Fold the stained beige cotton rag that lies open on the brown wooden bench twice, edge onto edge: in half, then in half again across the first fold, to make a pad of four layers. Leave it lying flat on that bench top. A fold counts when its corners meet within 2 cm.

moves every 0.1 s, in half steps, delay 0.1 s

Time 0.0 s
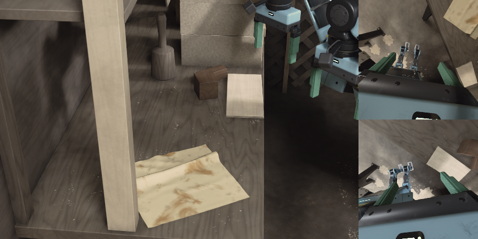C532 R562664586499600499440500580110e593627655 L584662514500600501439499580110e636630463

hold
R493506495500506500500
R481512490500516500500e488496490
R465524481500532500500e470498484
R446536471500546500500
R435546465500556500500e461484464
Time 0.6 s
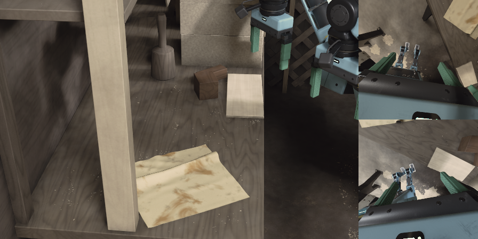C532 R555669583500600499459500591110e588626652 L584662514500600500439499580110e636630463

R428548463500562500500e450490460
R426550461500564500500e441498458
R426550461500564502500e439504456
R427550459500566502500e444502453
R427550459498566500500e446504451
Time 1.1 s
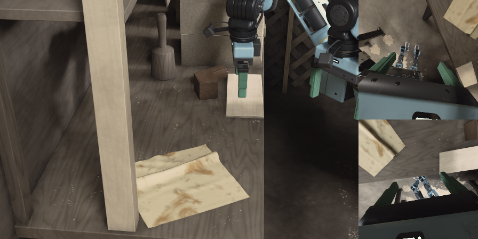C532 R535682572500600500517500599110e573625639 L584662514500600500439499580110e636630463

R425550459498564500500e446510449
R426550461500564502500e444518449
R426550461500564502500e442524449
R425550459498566502500e443526447
R428548461498564500500e447530448
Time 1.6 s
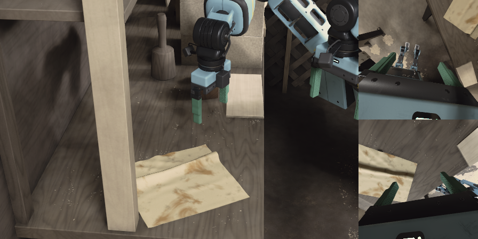C532 R515696562500600500570500572110e558629625 L584662514500600500439499580110e636630463

R433546464500560500500e450536450
R444538469500548502500e460532460
R458528479500536502500e473526471
R477514487498520500500e484516485
R493506495498508500500e493508495
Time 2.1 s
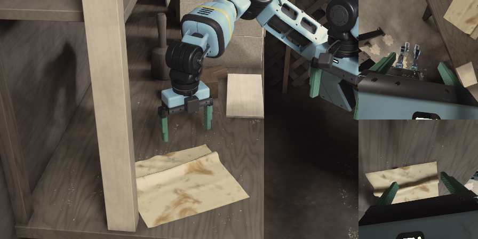C532 R502705555500600500592500539110e548637615 L584662514500600500439499580110e636630463

hold
hold
R498502500
R496518499500500500500
R492536500500502500500
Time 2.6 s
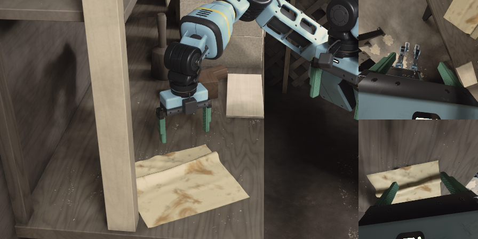C532 R502706555500600500592500538110e548637615 L584662514500600500439499580110e636630463

R490548500500504500500
R490552500500504500500
R494546499
R496538501
R498530500
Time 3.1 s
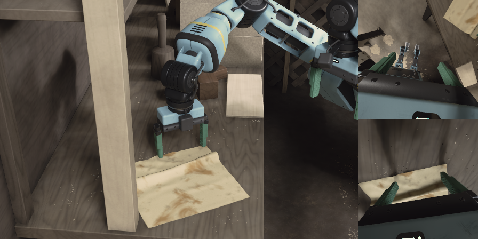C532 R500719555500600500593500536110e545642614 L584662514500600500439499580110e636630463

R498526500
R498514500
R500508500
hold
hold
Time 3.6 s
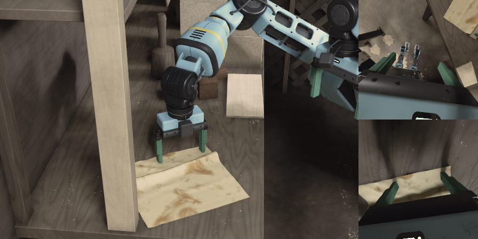C532 R499721555499600500593501536110e544642613 L584662514500600500439499580110e636630463

R506508519500504498500
R514508536502508498500
R520508551502510500500
R521508559502512500500
R521508559500512498500
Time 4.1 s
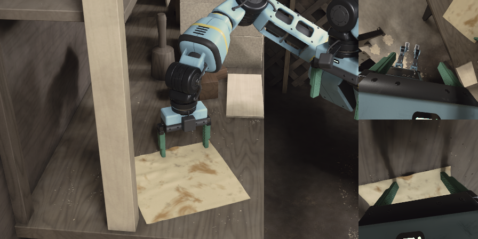C532 R503721565499600500596501529110e547642622 L584662514500600501439499580110e636630463

R521508559500512498500
R521508559502512500500
R521508559502512500500
R521508557502510498500
R520504553502510500500
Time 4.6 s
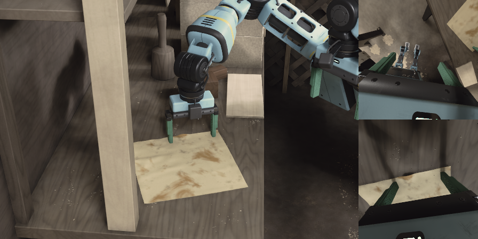C532 R508721578500600500598501520110e553644637 L584662514500600501439499580110e636630463

R515480540502508500500
R509452523
R504440507
R500446502
R500470500
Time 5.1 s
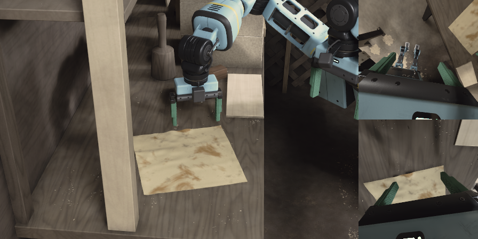C532 R510710584500600500599500516110e558642643 L584662514500600501439499580110e636630463

R500490500
hold
hold
R483498498500484500460 L503500493
R466496495500464500460 L504502489
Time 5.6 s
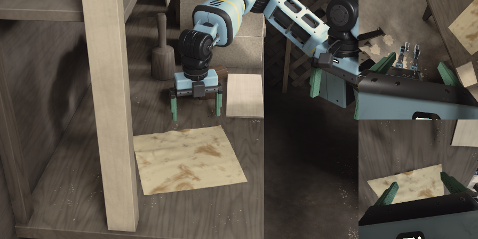C532 R509709583500600500598500521108e558642642 L584662514500600500439499580110e636630463

R453496492500452498460 L504504483
R449494491500446500460 L504504481
R447492491498444500460 L506502480
R449492491498444500460 L506502482
R449494493500444500500 L506502482
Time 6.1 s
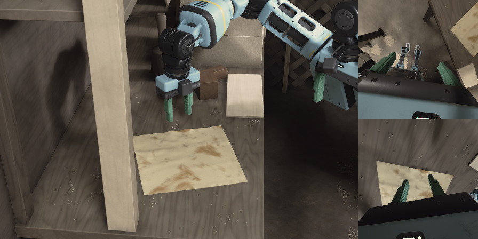C532 R496707581500600500577500564036e551644634 L585662509500600500439499580110e638631458

R447494491500442500500 L506504482
R447494491500444500500 L506504480
R447494491500444500500 L506502480
R447494491500442500500 L506502482
R447492491498442502500 L506502482
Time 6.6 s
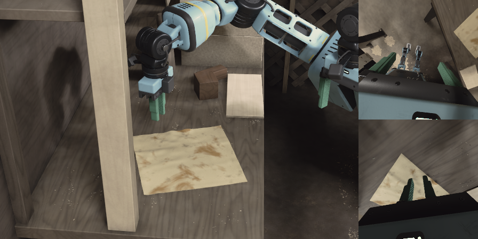C532 R481705579501600500534500594025e545646622 L587663504500600500439499580110e640632454

R449492491498444502500 L506504482
R449494491500444500500 L506502482
R453494492500448500500 L504502483
R459496493500458500500 L503502485
R477498497500476502500 L502502491
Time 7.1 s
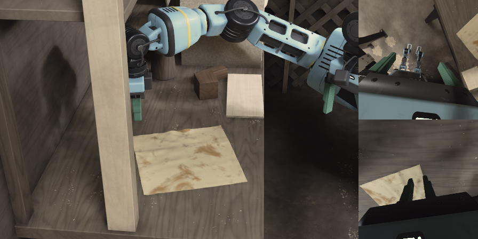C532 R469703577501600500487500599025e539651609 L588664499500600501439499580110e642634451

R492500500500490502500
hold
hold
R500520500 L500500500
R502540500
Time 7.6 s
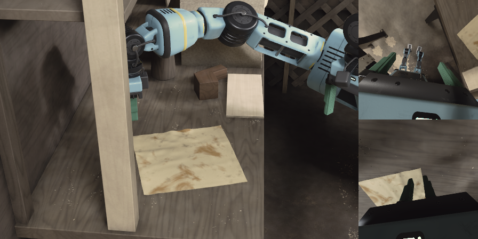C532 R468705577500600500483500598025e538652608 L589664499500600501439499580110e643634450

R502554502
R503558503
R502552502
R500542500
R500532500
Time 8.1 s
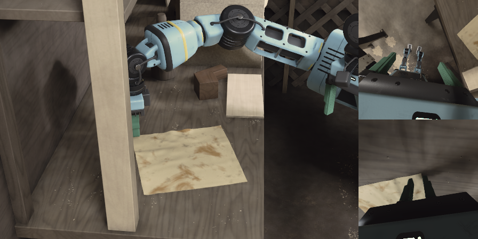C532 R468718577500600500483500598025e537656611 L589664499500600500439499580110e643634450

R500528502
R502516502
hold
R500510500
hold
R500510500502500498476
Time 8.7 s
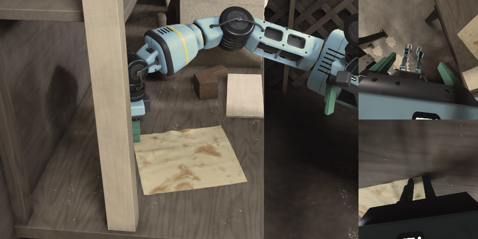C532 R468721577499600500483500598024e537657612 L589664499500600500439499580110e643634450

hold
hold
hold
R499506504
R500486500
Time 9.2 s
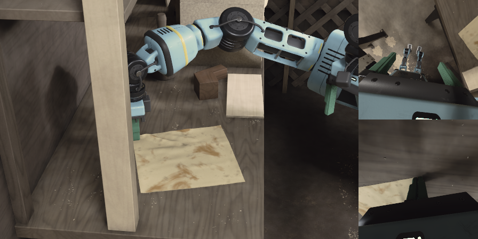C532 R468721577500600499483501598002e537657611 L589664499500600501439499580110e643634450

R500464490
R505446466499500504500
R511444446499500506500
R515444429500500508500
R515450419498500511500e506476470
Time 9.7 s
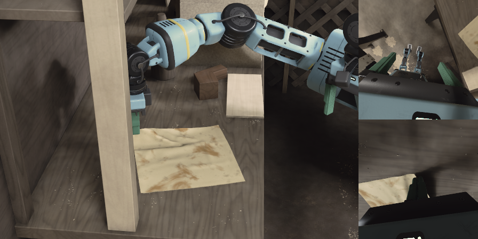C532 R470710569497600500483500599002e539651606 L589664499500600500439499580110e643634450

R515450413496500511500e504484470
R514452417498500511500e503492467
R513462431498500509500e499496469
R509472449499500506500e500498473
R505484474e503496485
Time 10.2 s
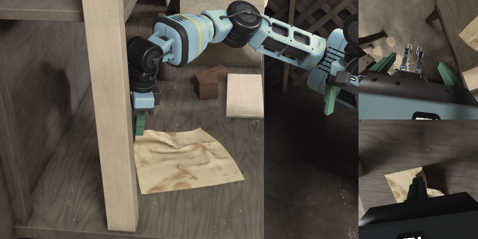C532 R474698548488599498483500599002e539648598 L589664499500600500439499580110e643634450

R500496492
R500500500498500500500
hold
hold
hold
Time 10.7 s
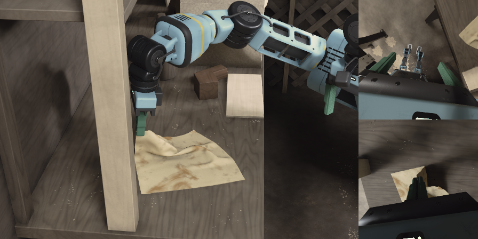C532 R474697546487599497483500599002e539648597 L589664499500600500439499580110e643634450

hold
R502510479499500504500
R502520454498498511500e497508488
R504530436498498517500e494512483
R506540425496498519500e495512479
R508550426497498513500e491524467
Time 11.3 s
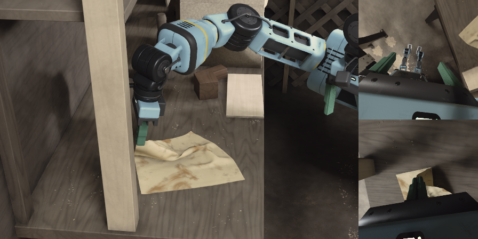C532 R475702535478598496482500598002e539650594 L589664499500600500439499580110e643634450

R510558436e485540462
R508556453e484550473
R505548466e485548481
R503540479e492534490
R504532489e493526495
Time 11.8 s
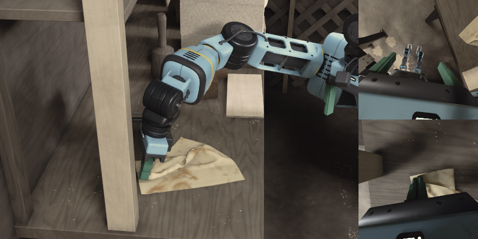C532 R476716522475597495481500598002e535661587 L589664499500600500439499580110e643634450

R503518495
R500506500
hold
R500500500
R500500500500500500512
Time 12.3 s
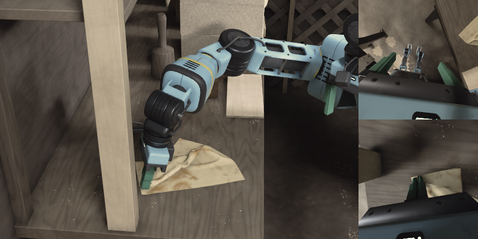C532 R477719521475597495481500598002e535663587 L589664499500600500439499580110e643634450

hold
hold
R500500500
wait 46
R502500498498500500500
R503500485487500497500
R506498470474500495500
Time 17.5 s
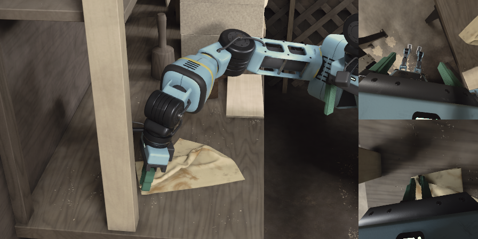C532 R477719520475597493481502598014e535663588 L589664499500600500439499580110e643634450

R507496466468500493500
R508486470468500493500
R508460488479500497500
R510436508491498498500
R515430538504492499500
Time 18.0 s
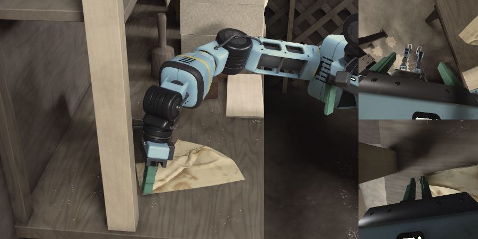C532 R479711515479593471482526595014e535662594 L588664499500600501439499580110e643634450

R521444565510482498500e505480550
R526468588515472495500e505496567
R529490602519466494500
R532504608521464493500
R532504608521464493500
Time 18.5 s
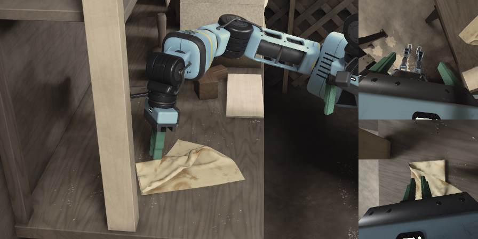C532 R485703535488597478462516591014e536659612 L588664499500600501439499580110e643634450

R532506608521464493500
R532506608521462493500
R531506602521464493500
R529504592519468494500e516516554
R522502573515476495500
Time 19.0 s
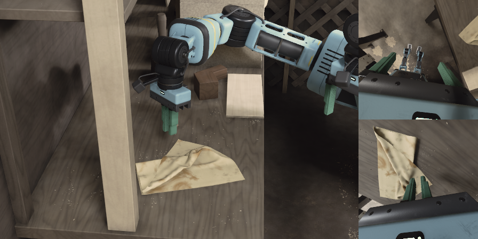C532 R495704565498600495432502574014e541662629 L589664499500600501439499580110e643634450

R513502548509484496500
R506502525506492499500
hold
hold
hold
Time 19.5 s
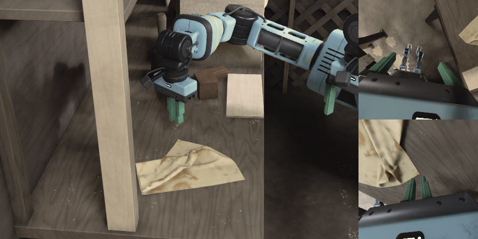C532 R497705571500600500427500569014e542663632 L589664499500600501439499580110e643634450

R504518499500500500511
R508538500
R511550502
R513552501500498500500
R510548500
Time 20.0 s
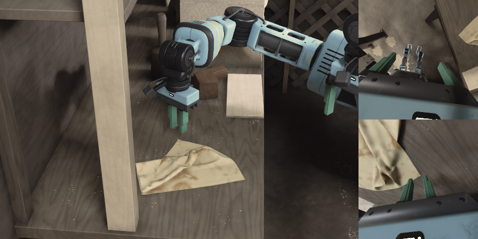C532 R499714571500600500427500568025e543666635 L589664499500600500439499580110e643634450

R506540499
R502532500
R502526500
R500516500
hold
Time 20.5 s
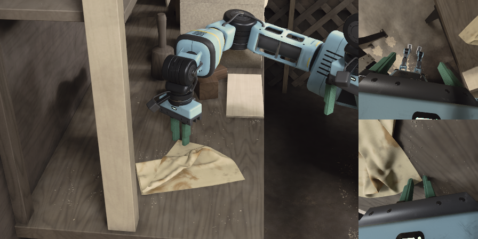C532 R499721571499600500427500568025e543668636 L589664499500600500439499580110e643634450

hold
hold
R500506502502500500490
R500506502502500500490
R500506500500500500490
R498506502500500500492
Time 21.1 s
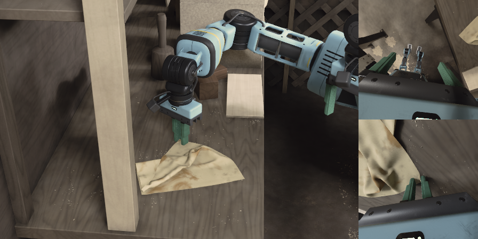C532 R500721571500600500427500568015e543668636 L589664499500600501439499580110e643634450

R498506502500500500493
hold
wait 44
R502496500
R505478495e497500495
R513460485502504500500
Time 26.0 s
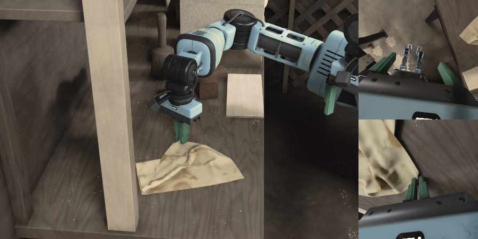C532 R500719571500600500427500568006e543668636 L589664499500600500439499580110e643634450

R523450476500510500495
R533446466500518500500
R540448458500528500500
R544452451500534500500
R548454448500536500500
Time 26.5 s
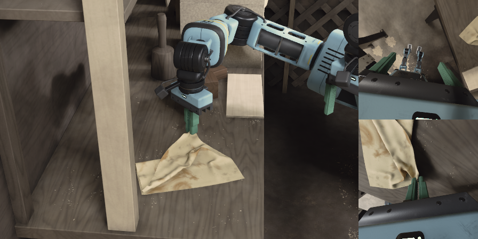C532 R509706561500600500442500581002e542661631 L589664499500600500439500580110e643634450

R550460448504534501500
R553468445509532502500e493466450
R548476448511528504500e492472446
R539484456509522504500
R526490472507514503500
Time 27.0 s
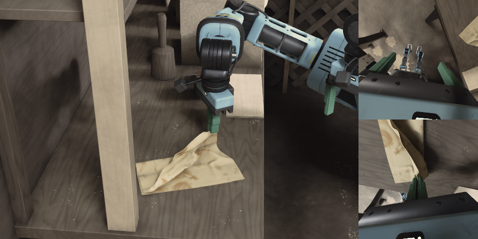C532 R523698547497600508467492594002e540653618 L589664499500600501439499580110e643634450

R512498489
R502500498500502498500
hold
hold
hold
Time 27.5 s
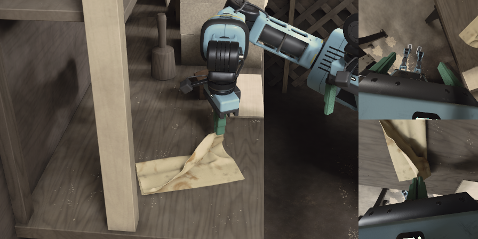C532 R523697546498600508469492595002e540652616 L589664499500600500439499580110e643634450

hold
R509512486502506502500
R520522469507510503500
R528534453511514504500
R533542444512516506500
R533552447513512505500
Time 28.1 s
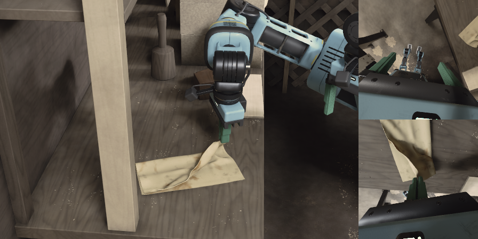C532 R528703538497599514477486596002e539649605 L589664499500600500439499580110e643634450

R529556457513506503500e493510430
R522552469511502502500e492518446
R514546480506500501500
R508536488502500502500
R505528493
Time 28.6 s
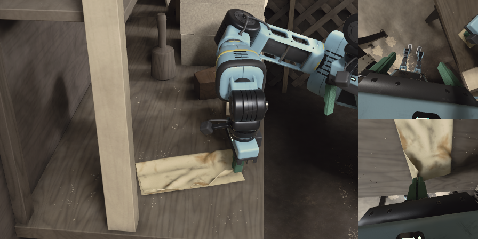C532 R534716529495597524481476595002e538652592 L589664499500600500439499580110e643634450

R503516497
hold
hold
hold
R500500500500500500514
hold
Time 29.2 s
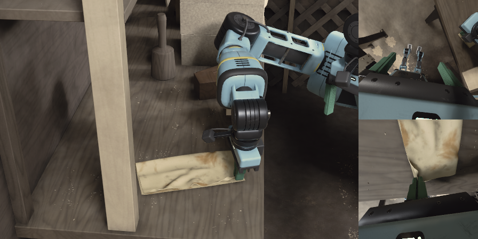C532 R535719528495597523481476595006e538653592 L589664499500600500439499580110e643634450

hold
hold
R500500492493500497500
R503502477481500496500
R504494470472500494500
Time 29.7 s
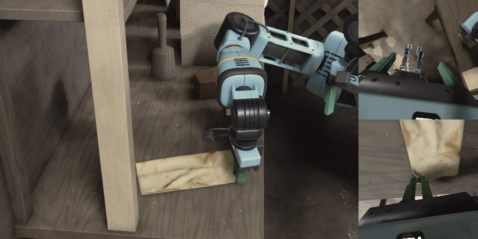C532 R535719526496598517481482597016e537654593 L589664499500600501439499580110e643634450

R503478475474500494500
R494456483481500496500
R481434490485500497500e504488520
R467434499491510498500e503490516
R456454504493528495500
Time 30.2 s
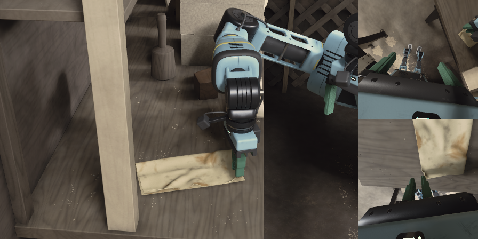C532 R531707522500600500483500599016e538652599 L589664499500600500439499580110e643634450

R448474505494544493500
R440488507494552491500
R434492508494556491500
R430496509494556493500
R430496509496556493500
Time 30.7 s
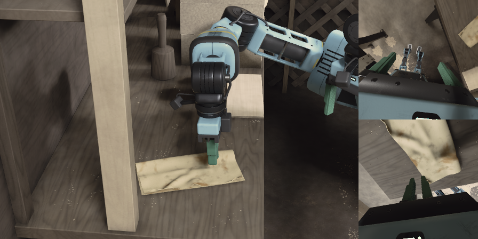C532 R515703524506600493530505595016e538652601 L589664499500600500439499580110e643634450

R428496510496556491500e495516495
R428496510494556491500
R426498510494556493500
R428496510494556493500
R430496507494556493500
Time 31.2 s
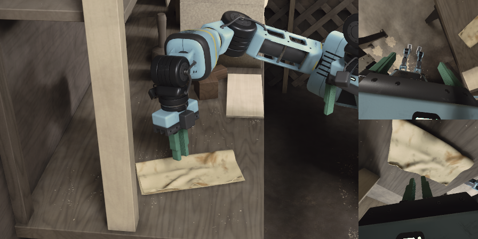C532 R495702527509598484574504567016e537655598 L589664499500600500439499580110e643634450

R430496507494556493500
R428496510494556493500
R436498508494550493500
R448498507497542495500
R466498505497528497500
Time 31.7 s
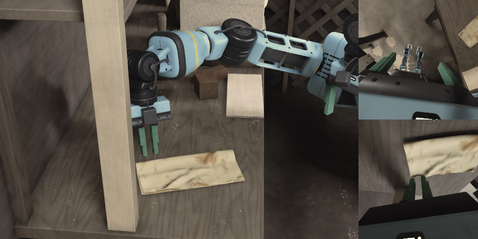C532 R478701530506597476597500525016e536658589 L589664499500600500439500580110e643634450

R484498502
hold
hold
hold
R500522500500500500524
R500544498500502500500
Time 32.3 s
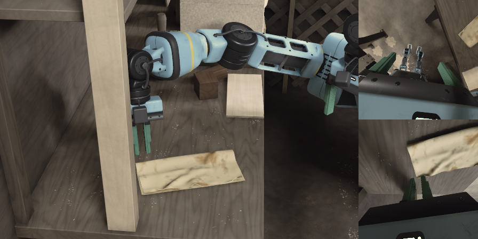C532 R476701530505597474598500520016e536659588 L589664499500600500439499580110e643634450

R500562500e490528519
R500566500500502500500e490530519 Le504494501
R500560500500502500500e492524512
R500544498e495518507
R502538500
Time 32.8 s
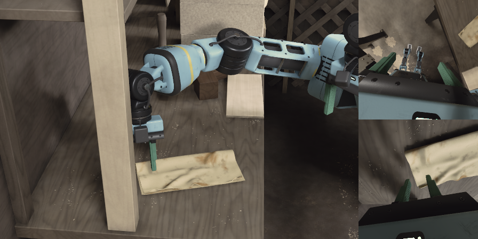C532 R476716530505597474598500518040e534666592 L589664499500600500439499580110e643633450

R500528500
R500516500
hold
hold
hold
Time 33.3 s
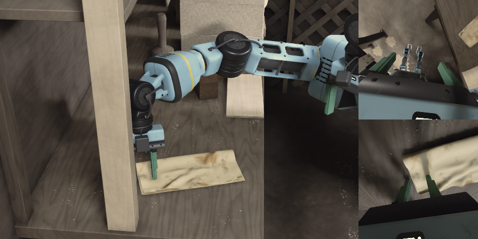C532 R476721530505597474598500518040e534667592 L589664499500600500439499580110e643633450

R500506500500500500460
hold
hold
hold
hold
hold
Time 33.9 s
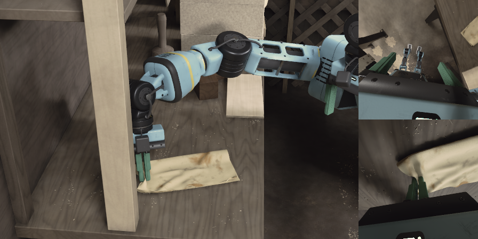C532 R476720529505596474598500518003e534667593 L589664499500600500439499580110e643633450

R500496502
R507476503
R519454504503500505500
R541442509507500515500
R558442512511502522500
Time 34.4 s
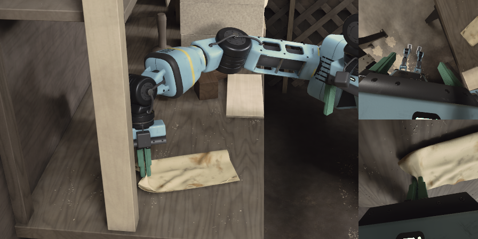C532 R479714530502597476598503518003e535660599 L588664499500600501439499580110e643633451

R567446516512502526500e521448567
R571452515514502528500e523454556
R575450516515502529500e526452545
R573452514515502529500e528454533
R562458513513500524500e523462521
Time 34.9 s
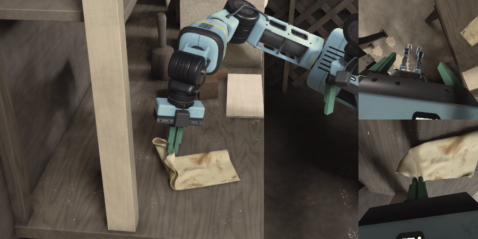C532 R498700534476596488595526517003e542647613 L588664499500600501439499580110e643633450

R543470509510500516500e515474511
R519488504
hold
R500502500
R500500500500500500500
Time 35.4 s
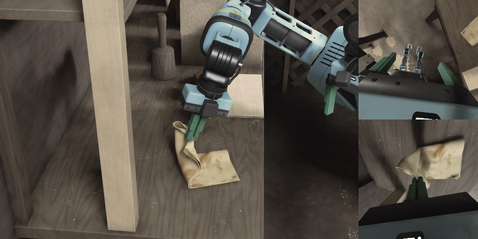C532 R505695536466594493592535519003e544644614 L589664499500600501439499580110e643633450

hold
R500500500
hold
R513510501498500509500
R528524506496500519500
R543538509495500532500
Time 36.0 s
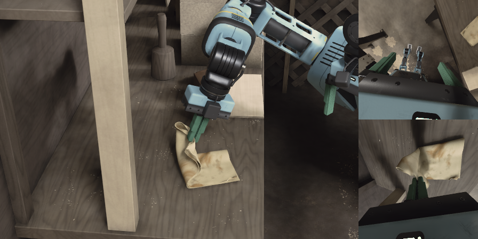C532 R508697536460591492589541518003e544644617 L589664499500600501439499580110e643633450

R556550510493500541500
R559554509490498539500
R556554510492498530500
R545548510495500524500e489514486
R536542506496500517500e487514480
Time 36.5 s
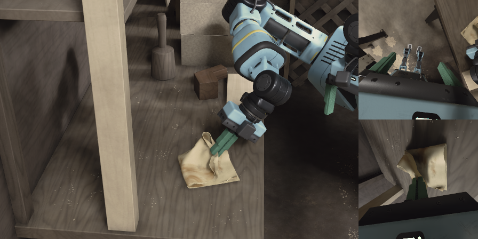C532 R522711539434574487572567515003e544645618 L589664499500600501439499580110e643633450

R528534504496500509500
R521526503
R513516503
hold
hold
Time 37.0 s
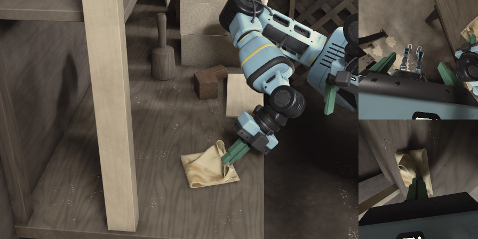C532 R527717540431571485570570514003e542647615 L589664499500600500439499580110e643633451

hold
R500498500500500502517
hold
R500500500
hold
R504502501503500493500
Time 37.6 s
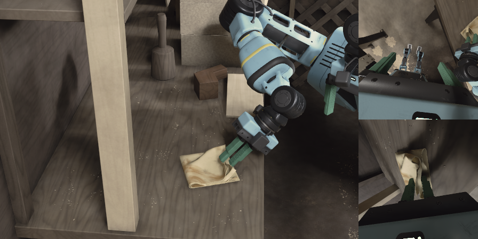C532 R527716540430570485569571514020e542646615 L589664499500600500439499580110e643633450

R517504504507500476500
R530506508509500459500
R539506508510500453500
R541502509511500448500
R539496508512500444500e499510515
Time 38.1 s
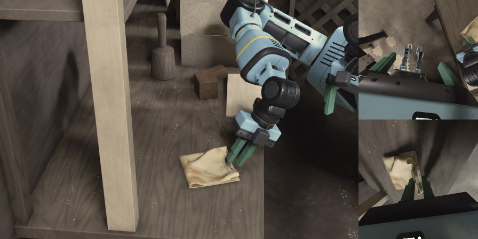C532 R535718542459591492589542519020e544646619 L589664499500600500439499580110e643633450

R530480506512500442500e496512509
R511456504512496444500e496508501
R496444501511482457500
R492462500507456476500
R490480500505434493500
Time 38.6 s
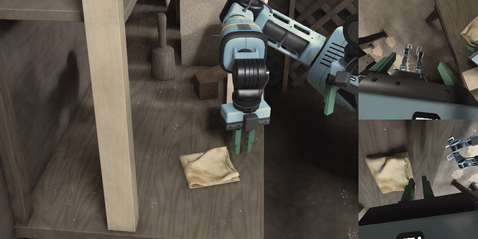C532 R537708542500600499593501536020e543647619 L589664499500600500439499580110e643633450

R488490501502426500500
R488492501500426500500
R486494501500426500500e492518502
R484494500500428500500
R484496500500426500500
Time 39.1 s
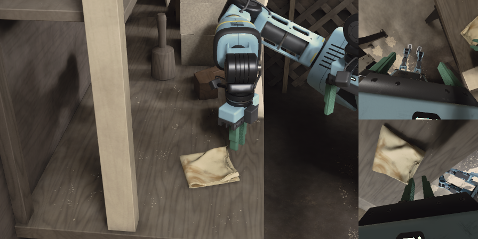C532 R534706542500600500550500587020e542650619 L589664499500600500439499580110e643633450

R484494500500426500500
R484494502500426500500
R484494500500432500500
R485496499500442500500e494514499
R492498500500458500500e496510499
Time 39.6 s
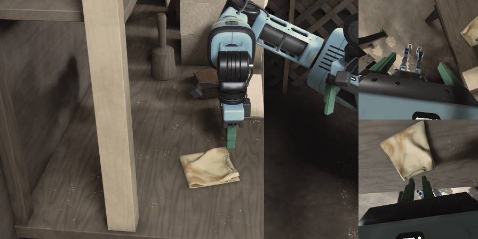C532 R530704542500600500488500599020e541652619 L589664499500600500439499580110e643633450

R496500501500480500500
hold
R500498500500500500500
hold
hold
R500512498500500500540
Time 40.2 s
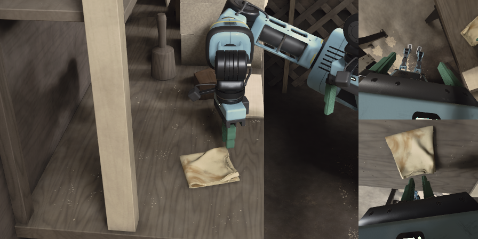C532 R529704542500600500479500598020e541653619 L589664499500600500439499580110e643633450

R498524498500500500540
R496530499500500500540
R496528501500500500540
R496528499500500500540
R498528498500500500531
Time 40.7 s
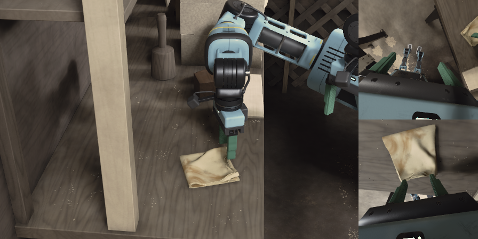C532 R528710542500600500479500598072e540655619 L589664499500600500439499580110e643633450

R500528500
R500528502
R502528502
R504526501
R504524501
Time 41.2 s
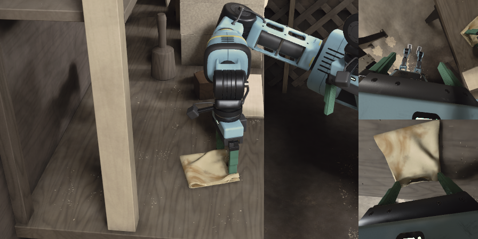C532 R528718542500600500479500598096e539657619 L589664499500600500439499580110e643633450

R504522501e497512503
R504514499e496512501
hold
hold
hold
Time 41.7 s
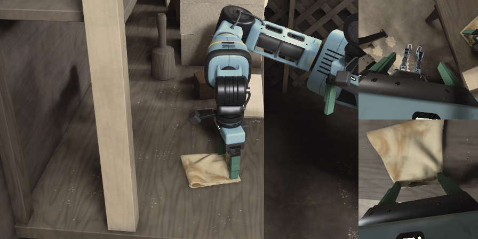C532 R529721542500600500479500598096e538659619 L589664499500600500439499580110e643633450

R500490502
R500470502
R500446500
R502430500
R508422500
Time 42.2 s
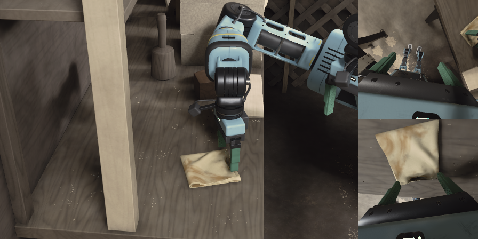C532 R529711542500600500479500598096e540655619 L589664499500600500439499580110e643633450

R515420501e510474500
R521420502
R523426503
R519440502
R515456501
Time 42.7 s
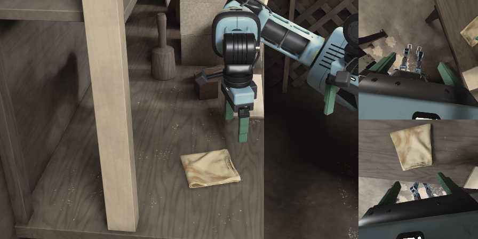C532 R534691543500600500479500598096e543647619 L589664499500600500439499580110e643633450

R508478500
hold
hold
hold
hold
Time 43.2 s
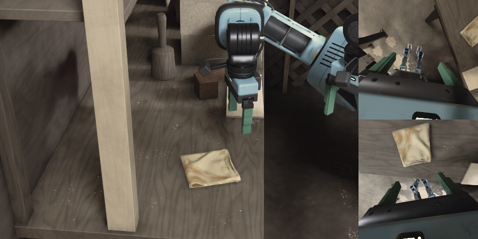C532 R535688543500600500479500598096e544646619 L589664499500600500439499580110e643633450

hold
hold
hold
hold
hold
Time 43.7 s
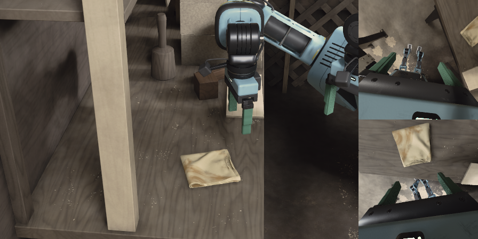C532 R535688543500600500479500598096e544646619 L589664499500600500439499580110e643633450

done
